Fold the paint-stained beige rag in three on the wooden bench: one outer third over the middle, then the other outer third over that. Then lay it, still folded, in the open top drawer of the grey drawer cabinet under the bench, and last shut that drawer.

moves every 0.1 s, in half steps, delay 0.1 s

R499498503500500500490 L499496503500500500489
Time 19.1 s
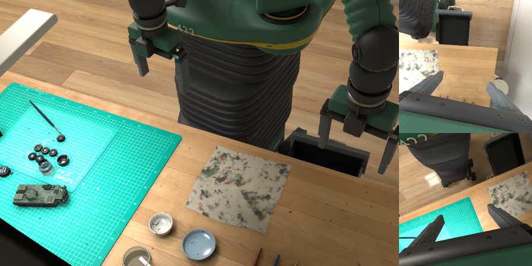C549 R461688452500600500582500443110e450579518 L558690392500600500582500443110e543581458

R505504487498490501500 L487504500500506500500
R513516461496476500480 L467516495498516501484
R517526441496464500500 L452526491498524501500
R517532437493462499490 L447528489498526501490
R516534440493462499500 L447530491500526500500
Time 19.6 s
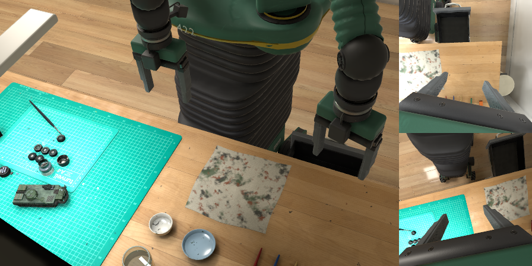C549 R464693442500600498593499462079e449584509 L549695390499600500573500432078e541583455

R517534441493462499489 L450530492498526501489
R518536443491460500500 L452532491499526503500
R516538444491460500490 L455536492499526503490
R516538444491462500500 L452538491498526501500
R516540444493462499490 L453538493498524501489
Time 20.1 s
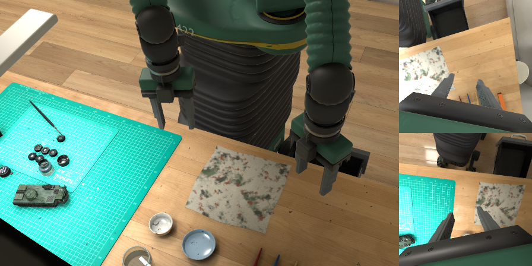C549 R469704426503600493600497496058e448595496 L537705387498600500555501416057e539587449

R516542444493462499500 L455538492498524501500
R515544447491462500500 L455540492499526503500
R511532462494472501500 L467530495498520501500
R505514482496486500500e486528484 L484512499
R504500498497496499486e477516493 L495498503498502501486
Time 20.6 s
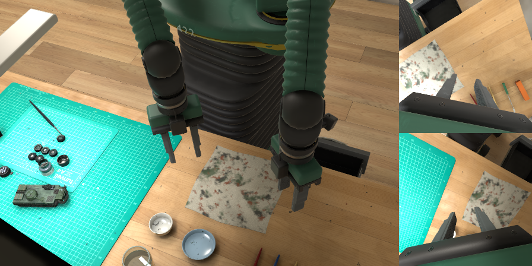C549 R472713415505599490597497523048e447607487 L527714385498600499539500408046e537592443

R502508490496490500500e481526487 L488506503498506501500
R510526469494476501500 L472524497500516500500
R513542452494466501500 L461542492500522500500
R515550447496466500500 L457548489499524503500
R514554449495468498500 L459550492499522503500
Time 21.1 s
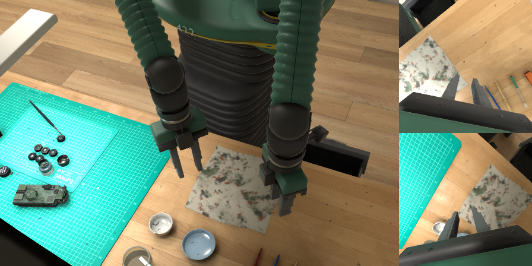C549 R475721406507599488590498543034e446620481 L520722383497600500526501403032e535598438

R516554453493468499500 L461550496498520501500
R511540466494476501500 L470538496498514501500
R504518485e505538491 L485516500
hold
hold
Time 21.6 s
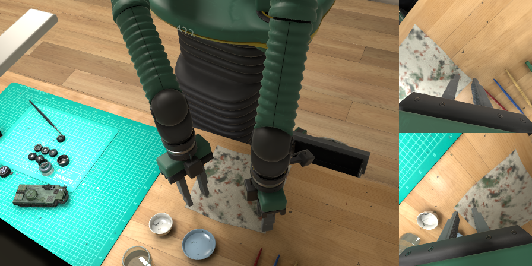C549 R477730398510599487582500557034e448633477 L514731382496600500516500401032e532603433

hold
hold
hold
hold
R500494504 L500494504
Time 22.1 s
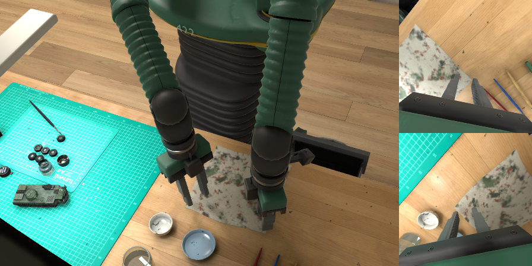C549 R477730398510599486582500557034e448633477 L514730382496600500516500401032e532603433

hold
L499494503
hold
hold
R495512504 L497512499500502500500
R494524505 L494526496
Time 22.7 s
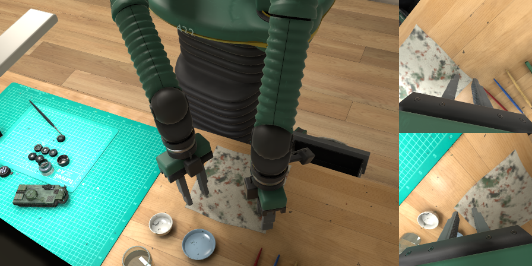C549 R477731399510599486582500557034e447633477 L514731382496600500515500401032e532604433

R495526503 L494528496499502498500
R499520503 L497518499
R500508504 L499508503
hold
hold
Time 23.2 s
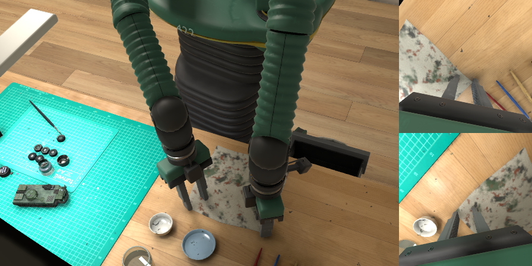C549 R476736399510599486582500557034e447636477 L514736382497600499515500401032e531608431

hold
hold
R499500503 L499498503
R499502503 L499500503
R502504504 L501502502
R500504504 L501502502
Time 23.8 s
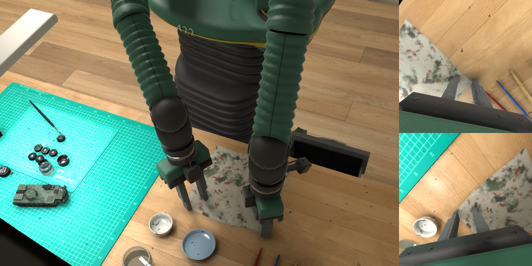C549 R476736399509599486582500557034e448637477 L514736382497600499515500401032e531608431

hold
hold
R503504505502500499490 L500502504500500500490
R508504507 L498502510
R511504510500500500490 L498502514500500500490
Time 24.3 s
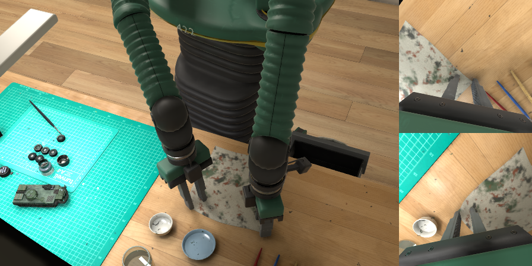C549 R476736399510599486582500557024e448637477 L513736382497600500515500401022e531608431

R511504510500500500490 L499502512498500501490
R507504510500500500493 L499504512500500500490
R505504506502500499493 L499502507500500500494
L499502507500500500494
R502504504502500499495
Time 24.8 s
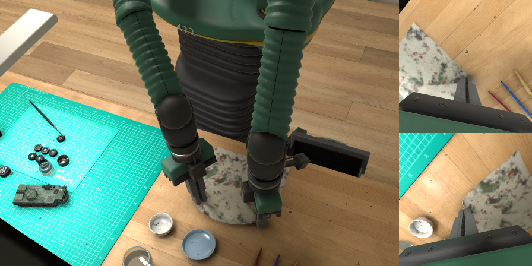C549 R478736400509599486582500557005e448636477 L513736384497600499515500401003e530607431

hold
R500504504
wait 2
R501492506500484504500 L502490504499514503500
R502480508500470509500 L503478505499530507500
R502470508498462510500 L503470507497538508500
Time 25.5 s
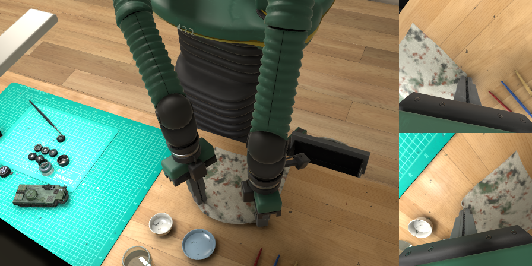C549 R478735401509599487578501563002e449635477 L513735385495600499508500400003e533605432

R503470512500462509500 L505470511495538509500
R502474514499462507500 L505474515494538507500
R505480515497462503500 L505480515494538507500
R507484521496462502500 L506484517494538507500
R508486523496462502500 L507486521494536507500
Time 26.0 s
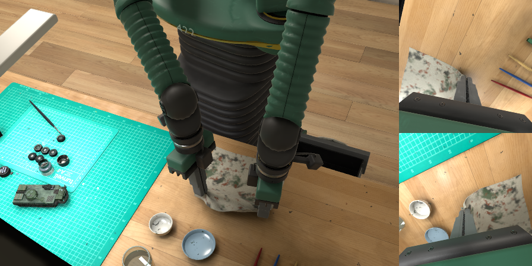C549 R480730403507599488552507585002e447629478 L514730387488599498474495404003e543601435

R506490523494462501500 L508488523494536507500
R508492523494464501500 L508492523494538507500
R509494524492464502500 L508496523492538506500
R509496524490462502500 L508496523492536506500
R508498523490462502500 L508498523492536506500
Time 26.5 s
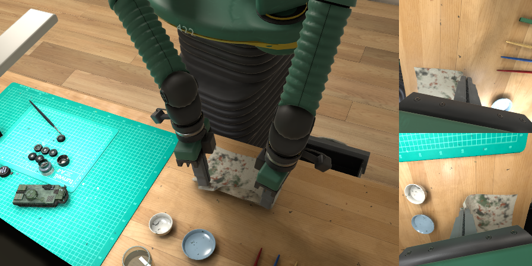C549 R482728409510598485521513597002e442623481 L517728392482598497443487419003e553600439

R508500523490464502500 L508500523492538506500
R507504521490464502500 L507504521490538507500
R507506519490462502500 L507506519489536505500
R507510515488462503500e483506501 L505512515489536505500
R503516512489464505500 L503516512489536505500
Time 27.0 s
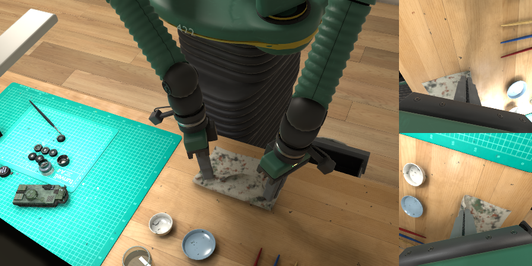C549 R484730413514597480487522597002e438620482 L519730397476597496421478443003e562602440

R502518510489464505500 L502518510489536505500
R502516508490466507510 L502516508488534503509
R502510508500476509500 L501508506495524494500
R501502506512486512520 L502502508501512482524
R498498505522496514500 L502498504505504473500
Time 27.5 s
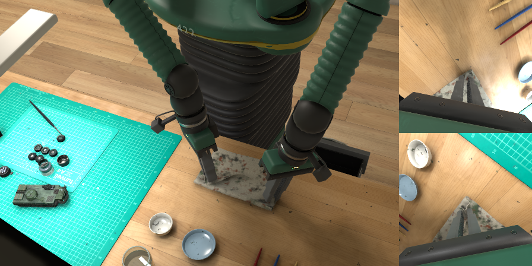C549 R485734415513597479460525588019e438624481 L519734399475597496408475469018e562604439

R495498509526500514500 L506496504505502469500
R490498522527500516500 L521496508507500468500
R485500535526500514500 L535498513508500470500
R485502538523500511500 L537502514506500475500
R485506534517500508500 L532504512504500480500
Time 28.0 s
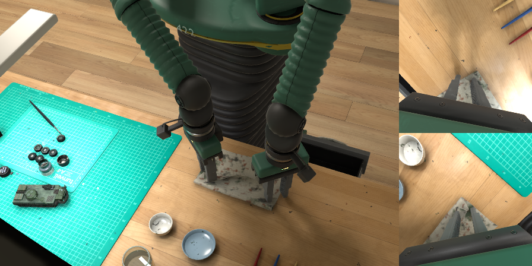C549 R483735420501600502457499590028e445631478 L524735401500600503405501469028e546601436

R489508523509500505500 L521506508
R495504513 L511504506
R498492510 L505490506
R500480509500502500504 L503480507502498499504
R502474510497508499500 L501474511500492500500
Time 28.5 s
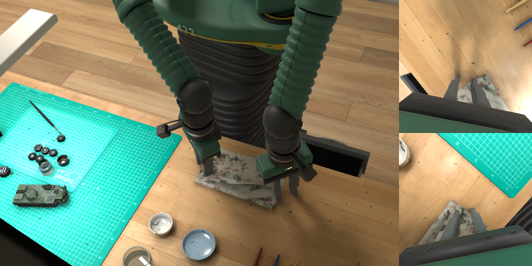C549 R481735424498600508457492590030e445630478 L528735402507600504405507469030e545600437

R509474515497514497500 L503476521499484503500
R518482529495522498500 L504482538499476507500
R526488541494528496500 L503490554500472509500
R536494554493530494500e494458516 L503494573497470508500
R538496559493530494500e500460515 L503496582497472508500
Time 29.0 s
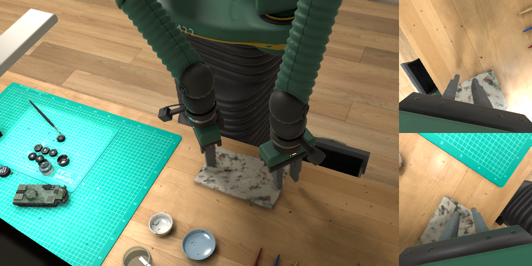C549 R485731430502600503474497596032e443620482 L529731411501600504412503452032e547593443

R526496543497518497500 L500494557500482504500
R509496520499506498500 L500496524
hold
hold
hold
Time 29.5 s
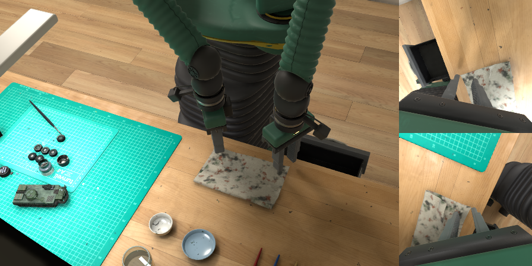C549 R490731437504600500485500599032e444616483 L529731420498600504418501443032e546591445

R495510503 L496510502
R488522503500502500500 L491522500499502503500
R489526501 L490524498
R496518500 L497518499
R501508502 L501508502
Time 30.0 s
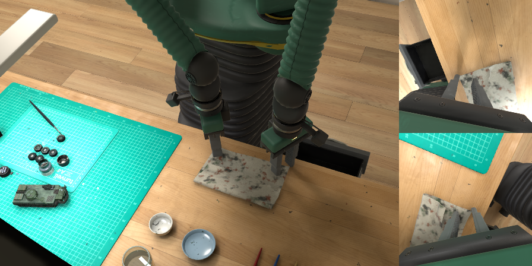C549 R488736437504600501485500599032e443619482 L528735419497600504417500444032e545595441

hold
hold
hold
hold
R499498503 L499498503
R499500503
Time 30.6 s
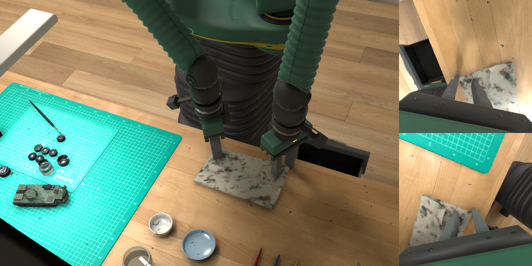C549 R488736437504600501485500599032e444619482 L528736419497600503417499444032e545595441

L499500503
R499502503
R498502501500500500490 L498502501500500500490
R499502498 L496502500
R500502496500500500490 L493500499500500500490
R501502493502500499490 L491502495500500500490
R500502491502500499490 L491502495500500500492
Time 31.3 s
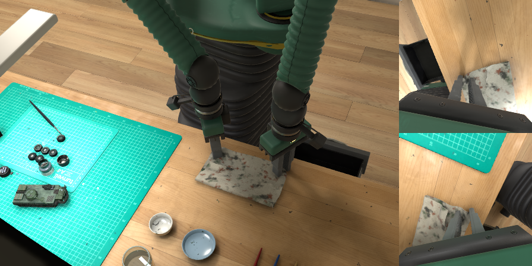C549 R489736436504600500485501599015e444620481 L527736419497600503417499444012e544595441

R499504494501500502494 L491502495500500500494
R498504496501500502495 L494502496
R498502501
L499500498500500500495
hold
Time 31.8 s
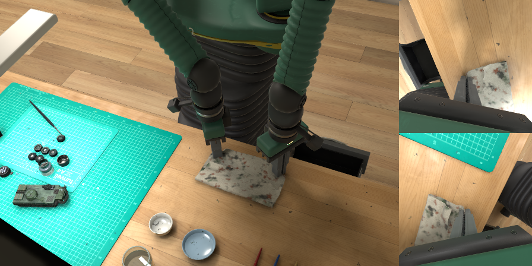C549 R489736435504600501485500599003e445622481 L526736418497600503417499444002e544596440

hold
hold
hold
R497490499501516497500 L499490498503484501500
R497480497501532493500 L498478496507468501500
R497474495503538492500 L497472493507460501500
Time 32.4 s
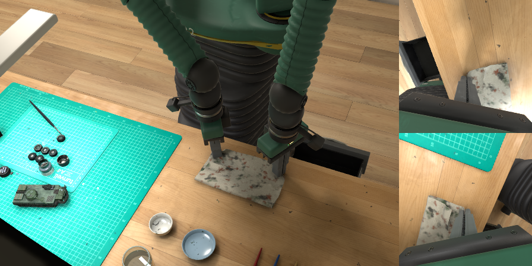C549 R489735434506600501496499600003e444620482 L526735417496600505424501435002e545595441

R495474494503538492500 L495474494507460501500
R493476490503540492495 L494478492507460501500
R491480486506540493500 L492482488509460500500
R490486483506538493500 L490486483509462500500
R492490482506538493500 L489488481509462500500
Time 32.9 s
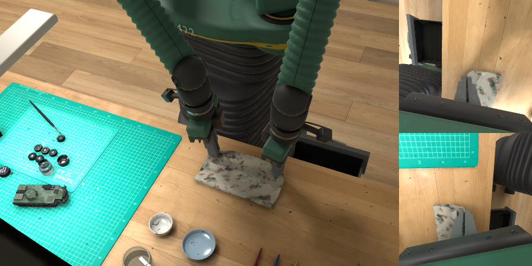C549 R487730430513599502531494595002e441618483 L524730414493599511452506412002e547594442

R491490480507540492500 L490490478509462500500
R490492478508540494500 L490492478511460499500
R488494479508538494500 L490494478510460498500
R490496478508538494500 L490496478510462498500
R488498479508538494500 L490498478510462498500
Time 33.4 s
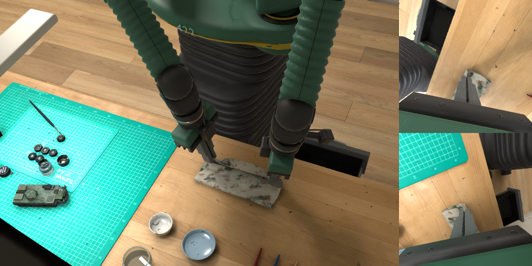C549 R484729424520598503561485578002e439622482 L521729408489598517485515402002e546598439

R489502481508538494500 L489500481509462496500
R491504485509540496500 L491504485509462496500
R493504485511540495500 L493506485511462495500
R495508489511538495500 L495508489511462495500
R495512494511536495500 L497510493511462495500
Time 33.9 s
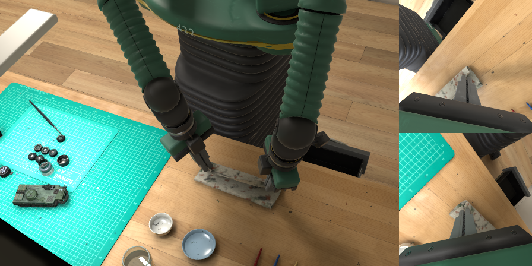C549 R482731419526597504583476550002e439626480 L519731403486597522520525405002e543603434

R496512495510534498500 L496512495508464494500
R497510497508532503516 L498510496503468492517
R498506501500520515500 L500506500490482487500
R498500501496506524500e537488498 L502500499480494485500
R500496504496500520500e519498498 L499496503482500491500
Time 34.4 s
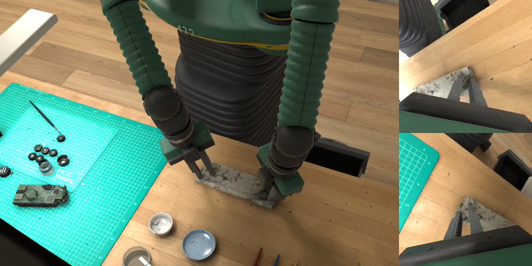C549 R482734418519598503594481530018e444627479 L519734401490598516542519411019e538602434

Re492514497
Re475522498
R497500499499498503510e482520499 L499498498497500497509
R491498500495498513500e507504497 L504498494488500492500
R484500499492500526500 L508500488477500489500
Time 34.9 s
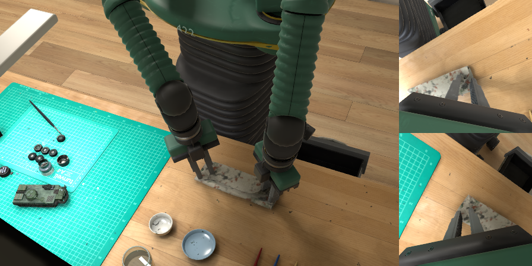C549 R481734418511599501595489531028e441629479 L519734401493599509543511410028e535600436

R468500493490500531500 L514500474472500487500
R457500489491500528500 L518500463472500487500
R465506490495500518500 L514506469482500491500
R480510496 L507508481
R491504500 L504504494
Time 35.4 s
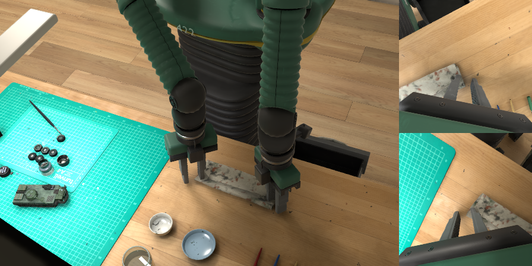C549 R473736416493600496595508531028e448627479 L522735394502600492543492410028e528599437

R496492500 L504492498500502500500
R495474498498502501500 L500476496500504500500
R492456497499506498513 L494458496500510500507
R478448504501514497500 L481450502502522499500
R462450513501520497520 L471452509504534498500
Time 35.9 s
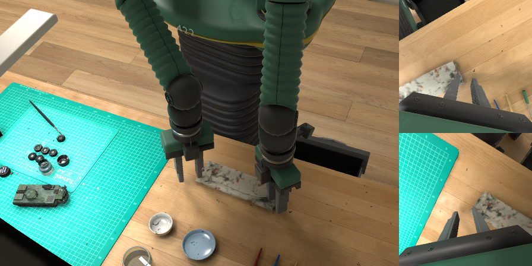C549 R471729415493600496596507526041e446623480 L521729393501600493535493407035e529595440

R453450522501522497500 L463464515504540498500
R448450531500522496515 L458478524504540498500
R448448544502522495500 L452488533504540500500
R449446557503522497517e455444541 L443494539504540500500
R450444569503522497500 L434498548504540498500
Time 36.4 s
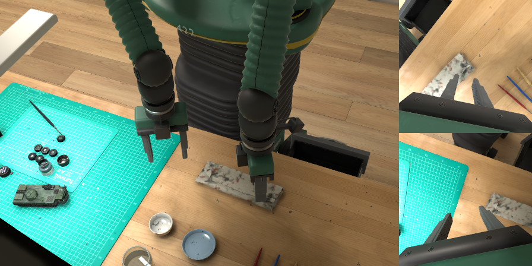C549 R458716424496600498600504506083e436609489 L509724399500600496499496400035e527592444

R452444582503520497515 L424502555504538498500
R452446593503520497500 L419504559504536500500
R454446596503520497512 L418508562504534500500
R458448599503518497500 L418510562503532501500
R463456592503516497500 L423510558503528501500
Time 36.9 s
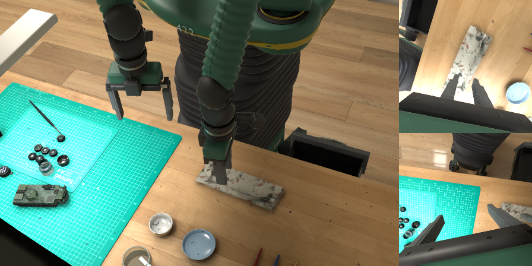C549 R446703446499600498599501488110e429589509 L489726413500600499468499405035e517592446

R479474558 L453506537502518499500
R493490523 L484500514500506500500
R502498504504500500500
hold
hold
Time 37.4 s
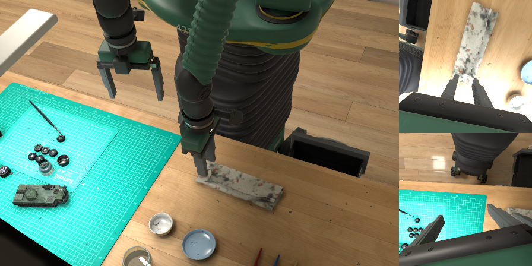C549 R443700453499600500599501484110e429585515 L483727418500600500460500408035e513593447

L502500504
R499496503 L507512510500506500500
L514526516500510500500
L513530514500510500500
L509524509500510500500
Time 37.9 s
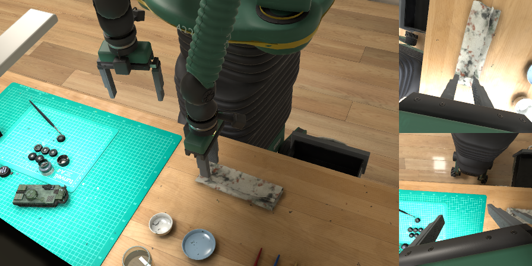C549 R443700453499600500599501484110e429585515 L485732420500600500456500410035e512595445

L504516505
L502510504
hold
hold
hold
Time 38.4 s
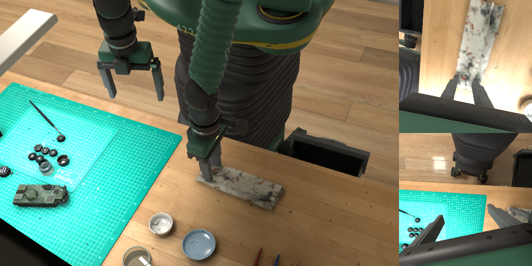C549 R443700453499600500599501484110e429585515 L485735420500600500453500412035e511597443

L501500502
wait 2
L500500500
L498502501498500501490
L496502502498500501490
L497500503500500500490
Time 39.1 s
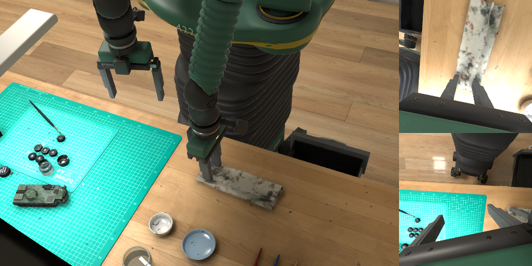C549 R443700453499600500599501484110e429585515 L485736420500600500453500412025e511597443

L494498505500500500490
L492500506500500500490
L492500506500500500492
L494502505500500500494
hold
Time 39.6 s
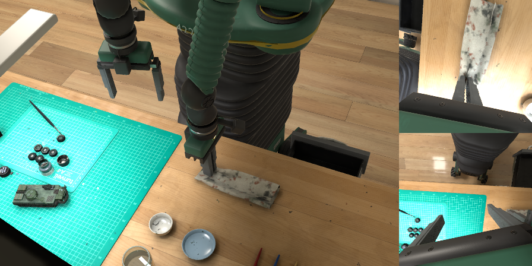C549 R443700453499600500599501484110e429585515 L484736421500600500453500412004e509597444

hold
hold
L507474497501496502500
L518448492501490502500
L528430489500484500500
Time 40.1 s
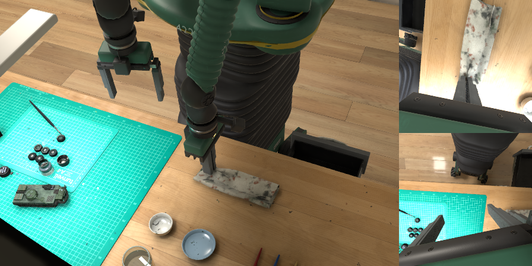C549 R443700453499600500599501484110e429585515 L485731420500600500456500410004e513594445

L531424490500480500500
L537418494501474502500
L544412500501468502500
L551412505503466501500
L557414509503466501500
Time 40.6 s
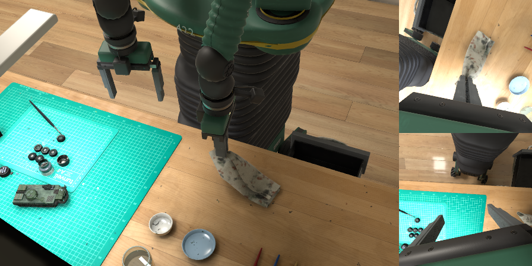C549 R443700453499600500599501484110e429585515 L496710419499600500479500402004e526581458

L561426514503464503500
L565436516503464503500
L570442523505462502500
L575446529505462502500
L580452534505462502500
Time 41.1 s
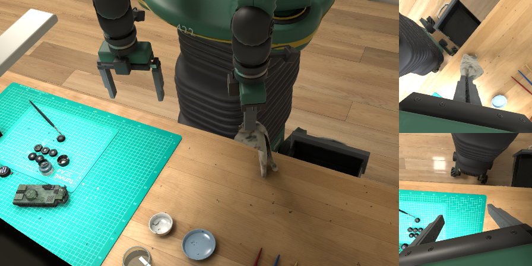C549 R443700453499600500599501484110e429585515 L513694423496600502512502401004e533572477

L581460537503462503500
L579472538506462504500
L578484539506462504500
L579494538507462501500
L579502538507462501500
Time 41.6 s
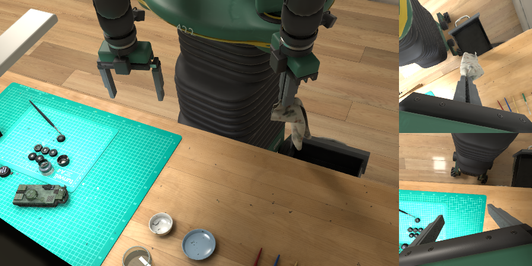C549 R443700453499600500599501484110e429585515 L534688432491600503544507410004e535570490

L580510540508462503500
L578514541508462503500
L570518538508462503500
L562522535507462501500
L550526527505468502500
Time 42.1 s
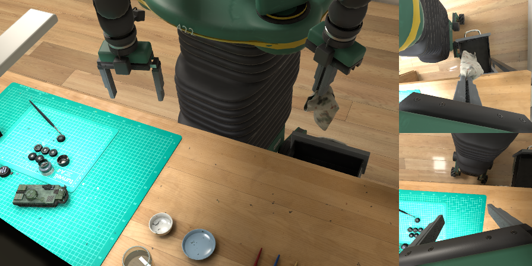C549 R443700453499600500599501484110e429585515 L552693442486599506571514431004e539570488

L540530524503472503500
L532542521500476504500
L528554518497480503500
L525566515497482503500
L521576512497480503500
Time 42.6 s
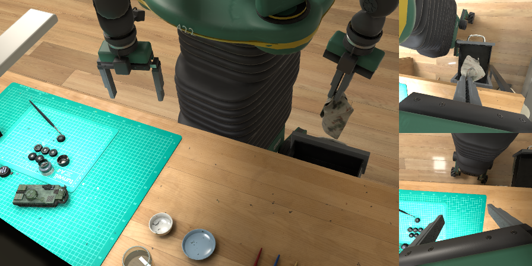C549 R443700453499600500599501484110e429585515 L561706446480598503583518448004e548573478

L516586510497480503500
L510584508497482503500
L505552506
L500516504
L497498503499498498500
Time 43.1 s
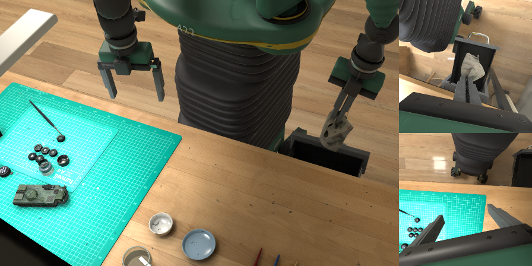C549 R443700453499600500599501484110e429585515 L564722447477597499588520457004e561582466

hold
hold
hold
hold
hold
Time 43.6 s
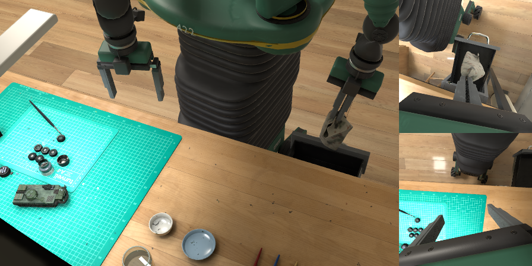C549 R443700453499600500599501484110e429585515 L563722447478598499589520458004e561581466

hold
hold
hold
hold
hold
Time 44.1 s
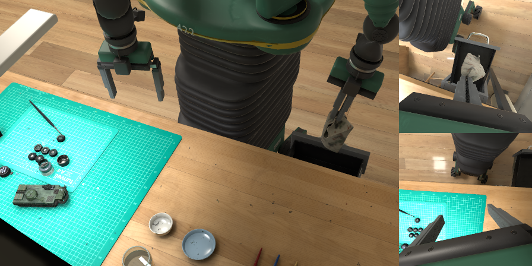C549 R443700453499600500599501484110e429585515 L563722447478598499589520458004e561581466

hold
hold
hold
hold
hold
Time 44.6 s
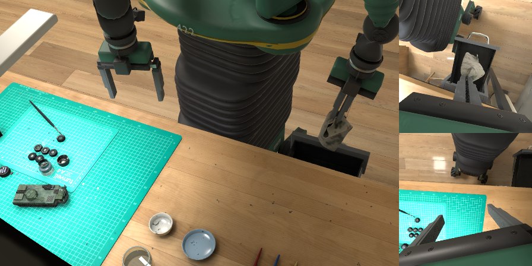C549 R443700453499600500599501484110e429585515 L563722447478598499589520458004e561581466

hold
hold
hold
hold
hold
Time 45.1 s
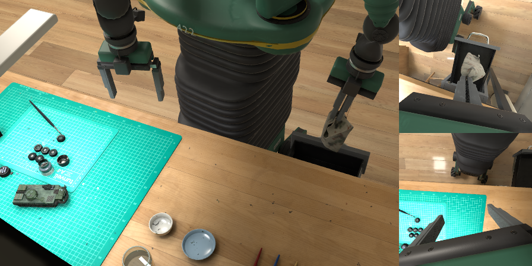C549 R443700453499600500599501484110e429585515 L563722447478598499589520458004e561581466

hold
hold
hold
hold
hold
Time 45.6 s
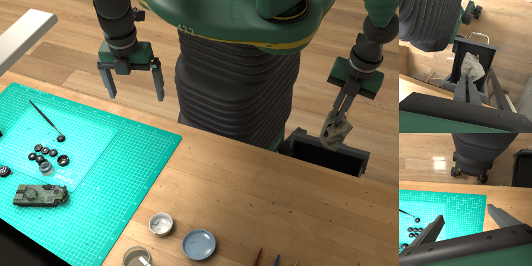C549 R443700453499600500599501484110e429585515 L563722447478598499589520458004e561581466

hold
L501502502498500501500
L503536501491498504500
L503572501484496508500
L503590501478496510500
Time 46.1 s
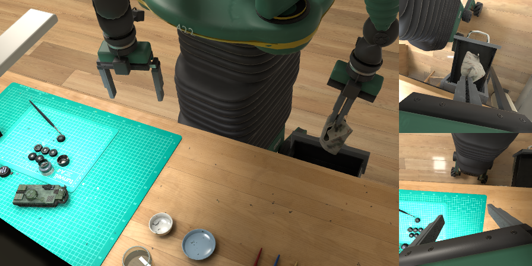C549 R443700453500600500599501484110e429585515 L563730447475597494589520458004e573588466

L502590499476494509500
L498588496474494505500
L491584491473496499500
L486574480474496497500
L480562467475496494500e556644589
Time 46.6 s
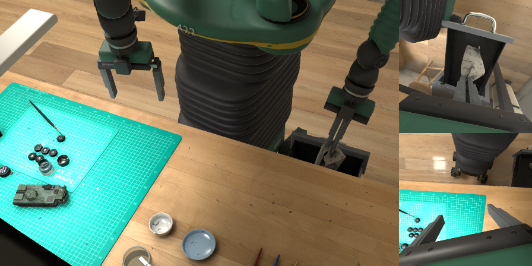C549 R443699453499600500599501484110e429585515 L562753445472592474589515457004e608622490

L472552449477496493500e533626542
L467548434480496494500e516608492
L464552433482498495500e507596462
L466558436484498494500e498594453
L469564446487498495500
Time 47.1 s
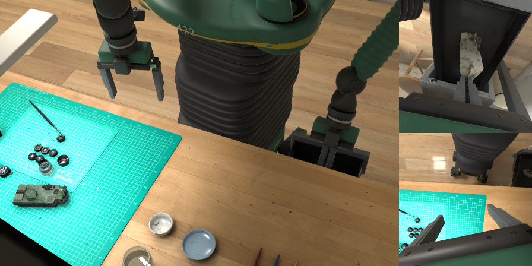C549 R443700453499600500599501484110e429585515 L555768430477588458590504457004e612649488

L473568455489498496500
L478568462490500498500
L483566468
L488562479
L492556488498500501500e482558499
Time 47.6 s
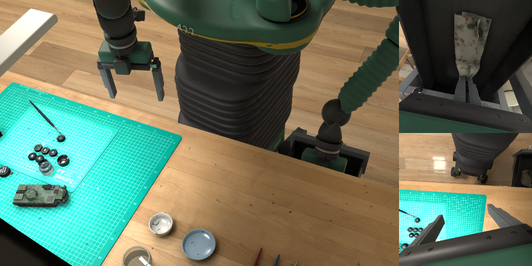C549 R443700453499600500599501484110e429585515 L549786420478586453590500457004e608671482

L497542493
L498530496500498500511
L498514496
L497504497499500498520
L496496495
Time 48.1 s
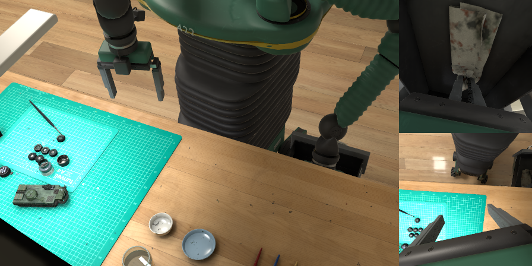C549 R443700453499600500599501484110e429585515 L549794418478585453591500458028e605678482

L496496495500500500514
L496496495
L498496496
L499496498
hold
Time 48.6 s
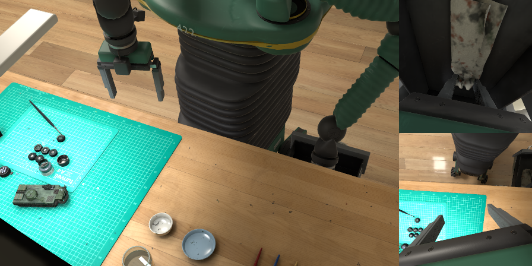C549 R443700453499600500599501484110e429585515 L548794416478585453591500458042e605678480

hold
L503478512
L508458523
L513448527
L511452524e516464526
L507470515e509480520
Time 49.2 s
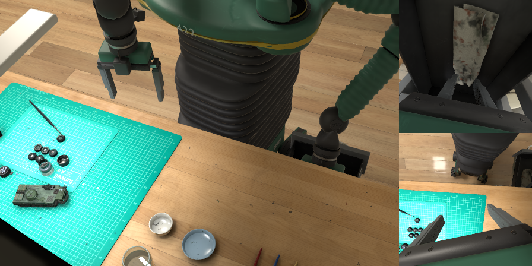C549 R443700453499600500599501484110e429585515 L550786421478585453591500458042e609670484

L503488505498502501500e503492507
Le500498500
hold
hold
L510470535504500498500
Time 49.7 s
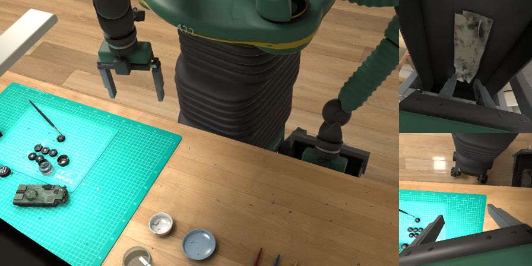C549 R443700453499600500599501484110e429585515 L550784422478585452590500457042e609669486

L521446570505500497500e520422515
L530438590507500497500e517404514
L532446593507500497500e511404510
L533456595507500497500e506414517
L536466596508500498500e499426518
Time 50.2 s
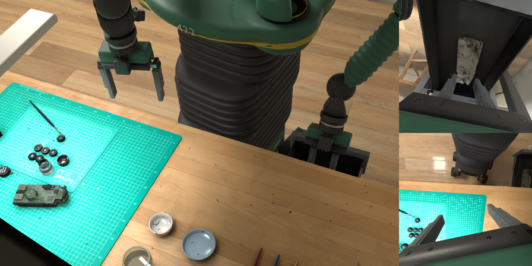C549 R443700453499600500599501484110e429585515 L557772440480588457590499457042e613647490

L539478599510498498500e497438517
L543490602514498496493e495448509
L545500603515500493500e495460504
L546504604515502493500e495468494
L546508600515500493500e495480480
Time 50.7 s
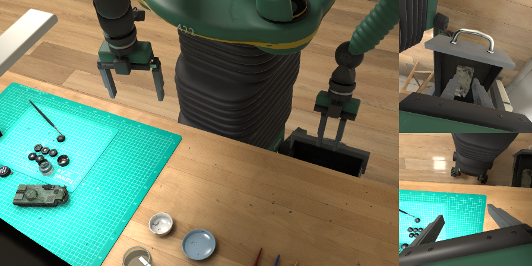C549 R443700453499600500599501484110e429585515 L567769466484592466591500458035e612635493

L545514594515500493500e496494467
L541532584516500492500e498522448
L534550574516500492500e499550441
L525564554515500493500e499568445
L515572533513500494500e499576461
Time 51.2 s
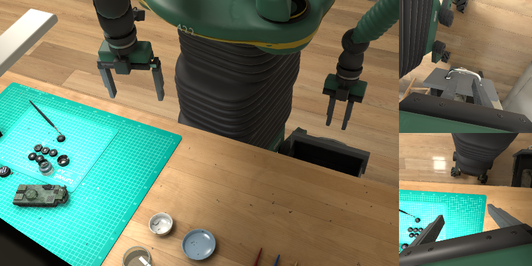C549 R443700453499600500599501484110e429585515 L578778487489597477591500458035e611642484

L505574511
L499566498
L496540495
hold
hold
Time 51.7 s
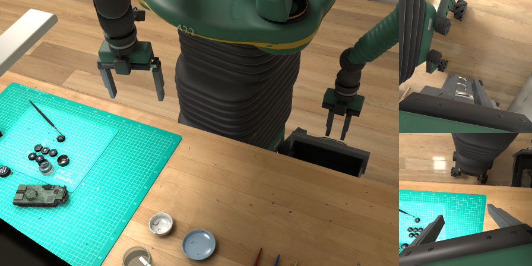C549 R443700453499600500599501484110e429585515 L578793489491598482591501458035e611656480

hold
hold
L494498487
L487500473497502499500
L482498462496502500500
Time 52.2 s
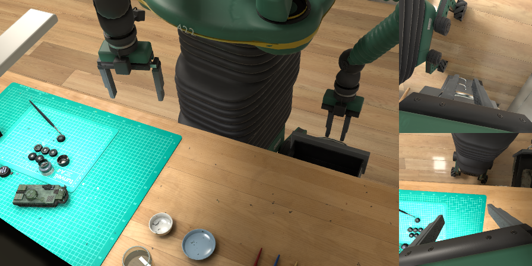C549 R443700453499600500599501484110e429585515 L578793487491598482591500458035e610656478

L479498455495500503500
L472496440489500505500
L467496429485500507500e497506493
L462496418483500506500e497508495
L459496411483500506500
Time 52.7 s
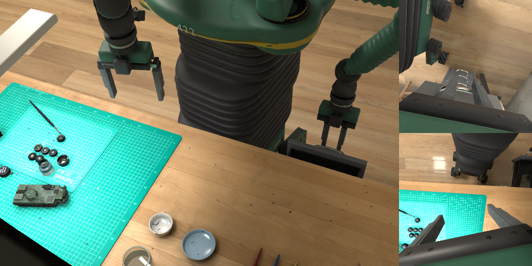C549 R443700453499600500599501484110e429585515 L571793473488596474590500457035e608658474

L456496406484500508500
L456496404484500508500
L456496406484500508500e489518481
L456494410481502507500
L461494421482502508500
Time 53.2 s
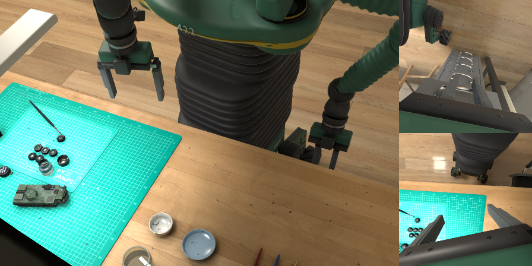C549 R443700453499600500599501484110e429585515 L560794449482590461591500458035e605662467

L465494430484500508500
L471494443
L476494452494500501500
L479494459e489506481
L482494466e491504485
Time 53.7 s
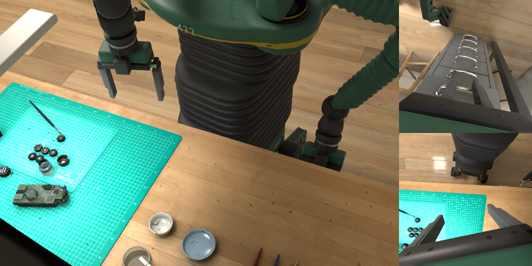C549 R443700453499600500599501484110e429585515 L552794433479586453591499458035e602666462

L489494481e494498487
hold
hold
hold
L498494501
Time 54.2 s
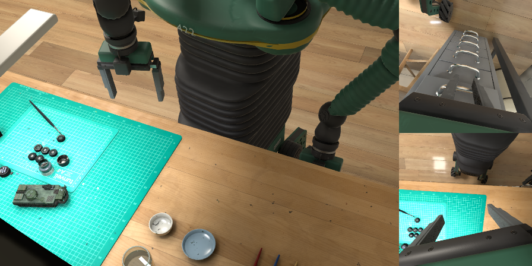C549 R443700453499600500599501484110e429585515 L550794429478586453591499457035e601666460

L498496496
L496494491
L493494490
L493494490
L493494490
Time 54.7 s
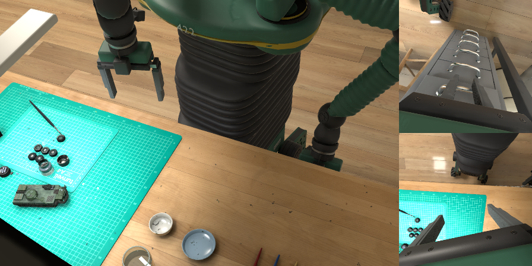C549 R443700453499600500599501484110e429585515 L550793427479586453591499458035e600665458

L493494490498500501500
L493496490
L496496491
L495496489
L500498500500500500500
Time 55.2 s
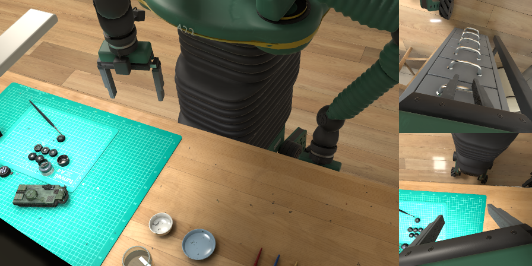C549 R443700453499600500599501484110e429585515 L549793425479586453591500458035e599665457

L500496500498502501500
hold
hold
hold
L498496501
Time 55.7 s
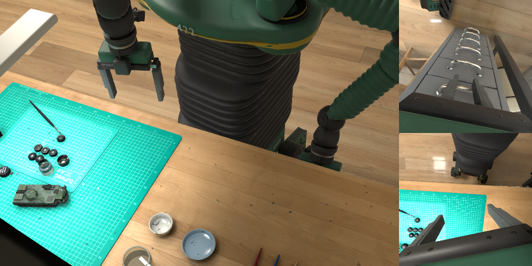C549 R443700453499600500599501484110e429585515 L549793425478585453590500457035e599665457

L499496503500500500515
L507492519498500501500
L520486544498502501534
L529482564
L533478571500500500526
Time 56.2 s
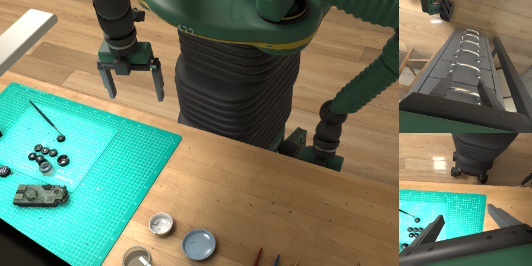C549 R443700453499600500599501484110e429585515 L552791433477585453590500457069e603664463

L534472573e530478561
L532466573500500500527e530470565
L534458574e528460571
L534454574e521454561
L523464555e513462538
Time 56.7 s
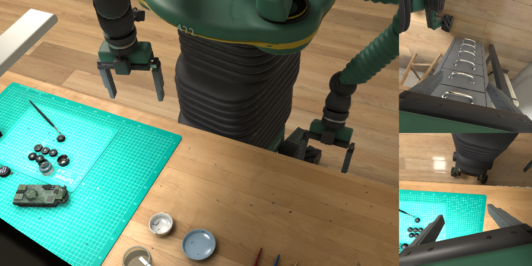C549 R443700453499600500599501484110e429585515 L561782451478585453590500457110e610654479

L510482526e503484512
hold
hold
hold
hold
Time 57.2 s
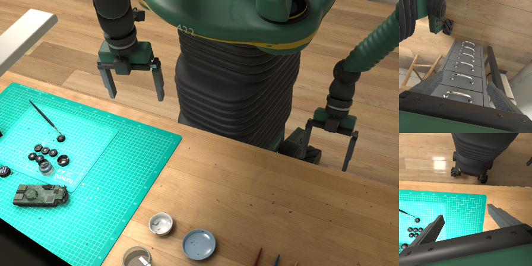C549 R443700453499600500599501484110e429585515 L562781455478585453590500457110e611652481

hold
hold
hold
hold
hold
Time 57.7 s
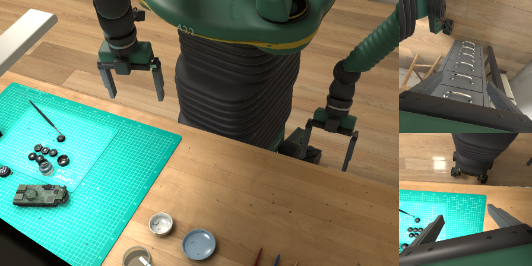C549 R443700453499600500599501484110e429585515 L562781455478585453590500457110e611652481

hold
hold
hold
hold
hold
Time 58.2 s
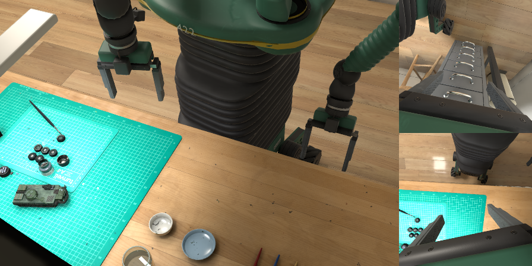C549 R443700453499600500599501484110e429585515 L562781455478585453590500457110e611652481

done
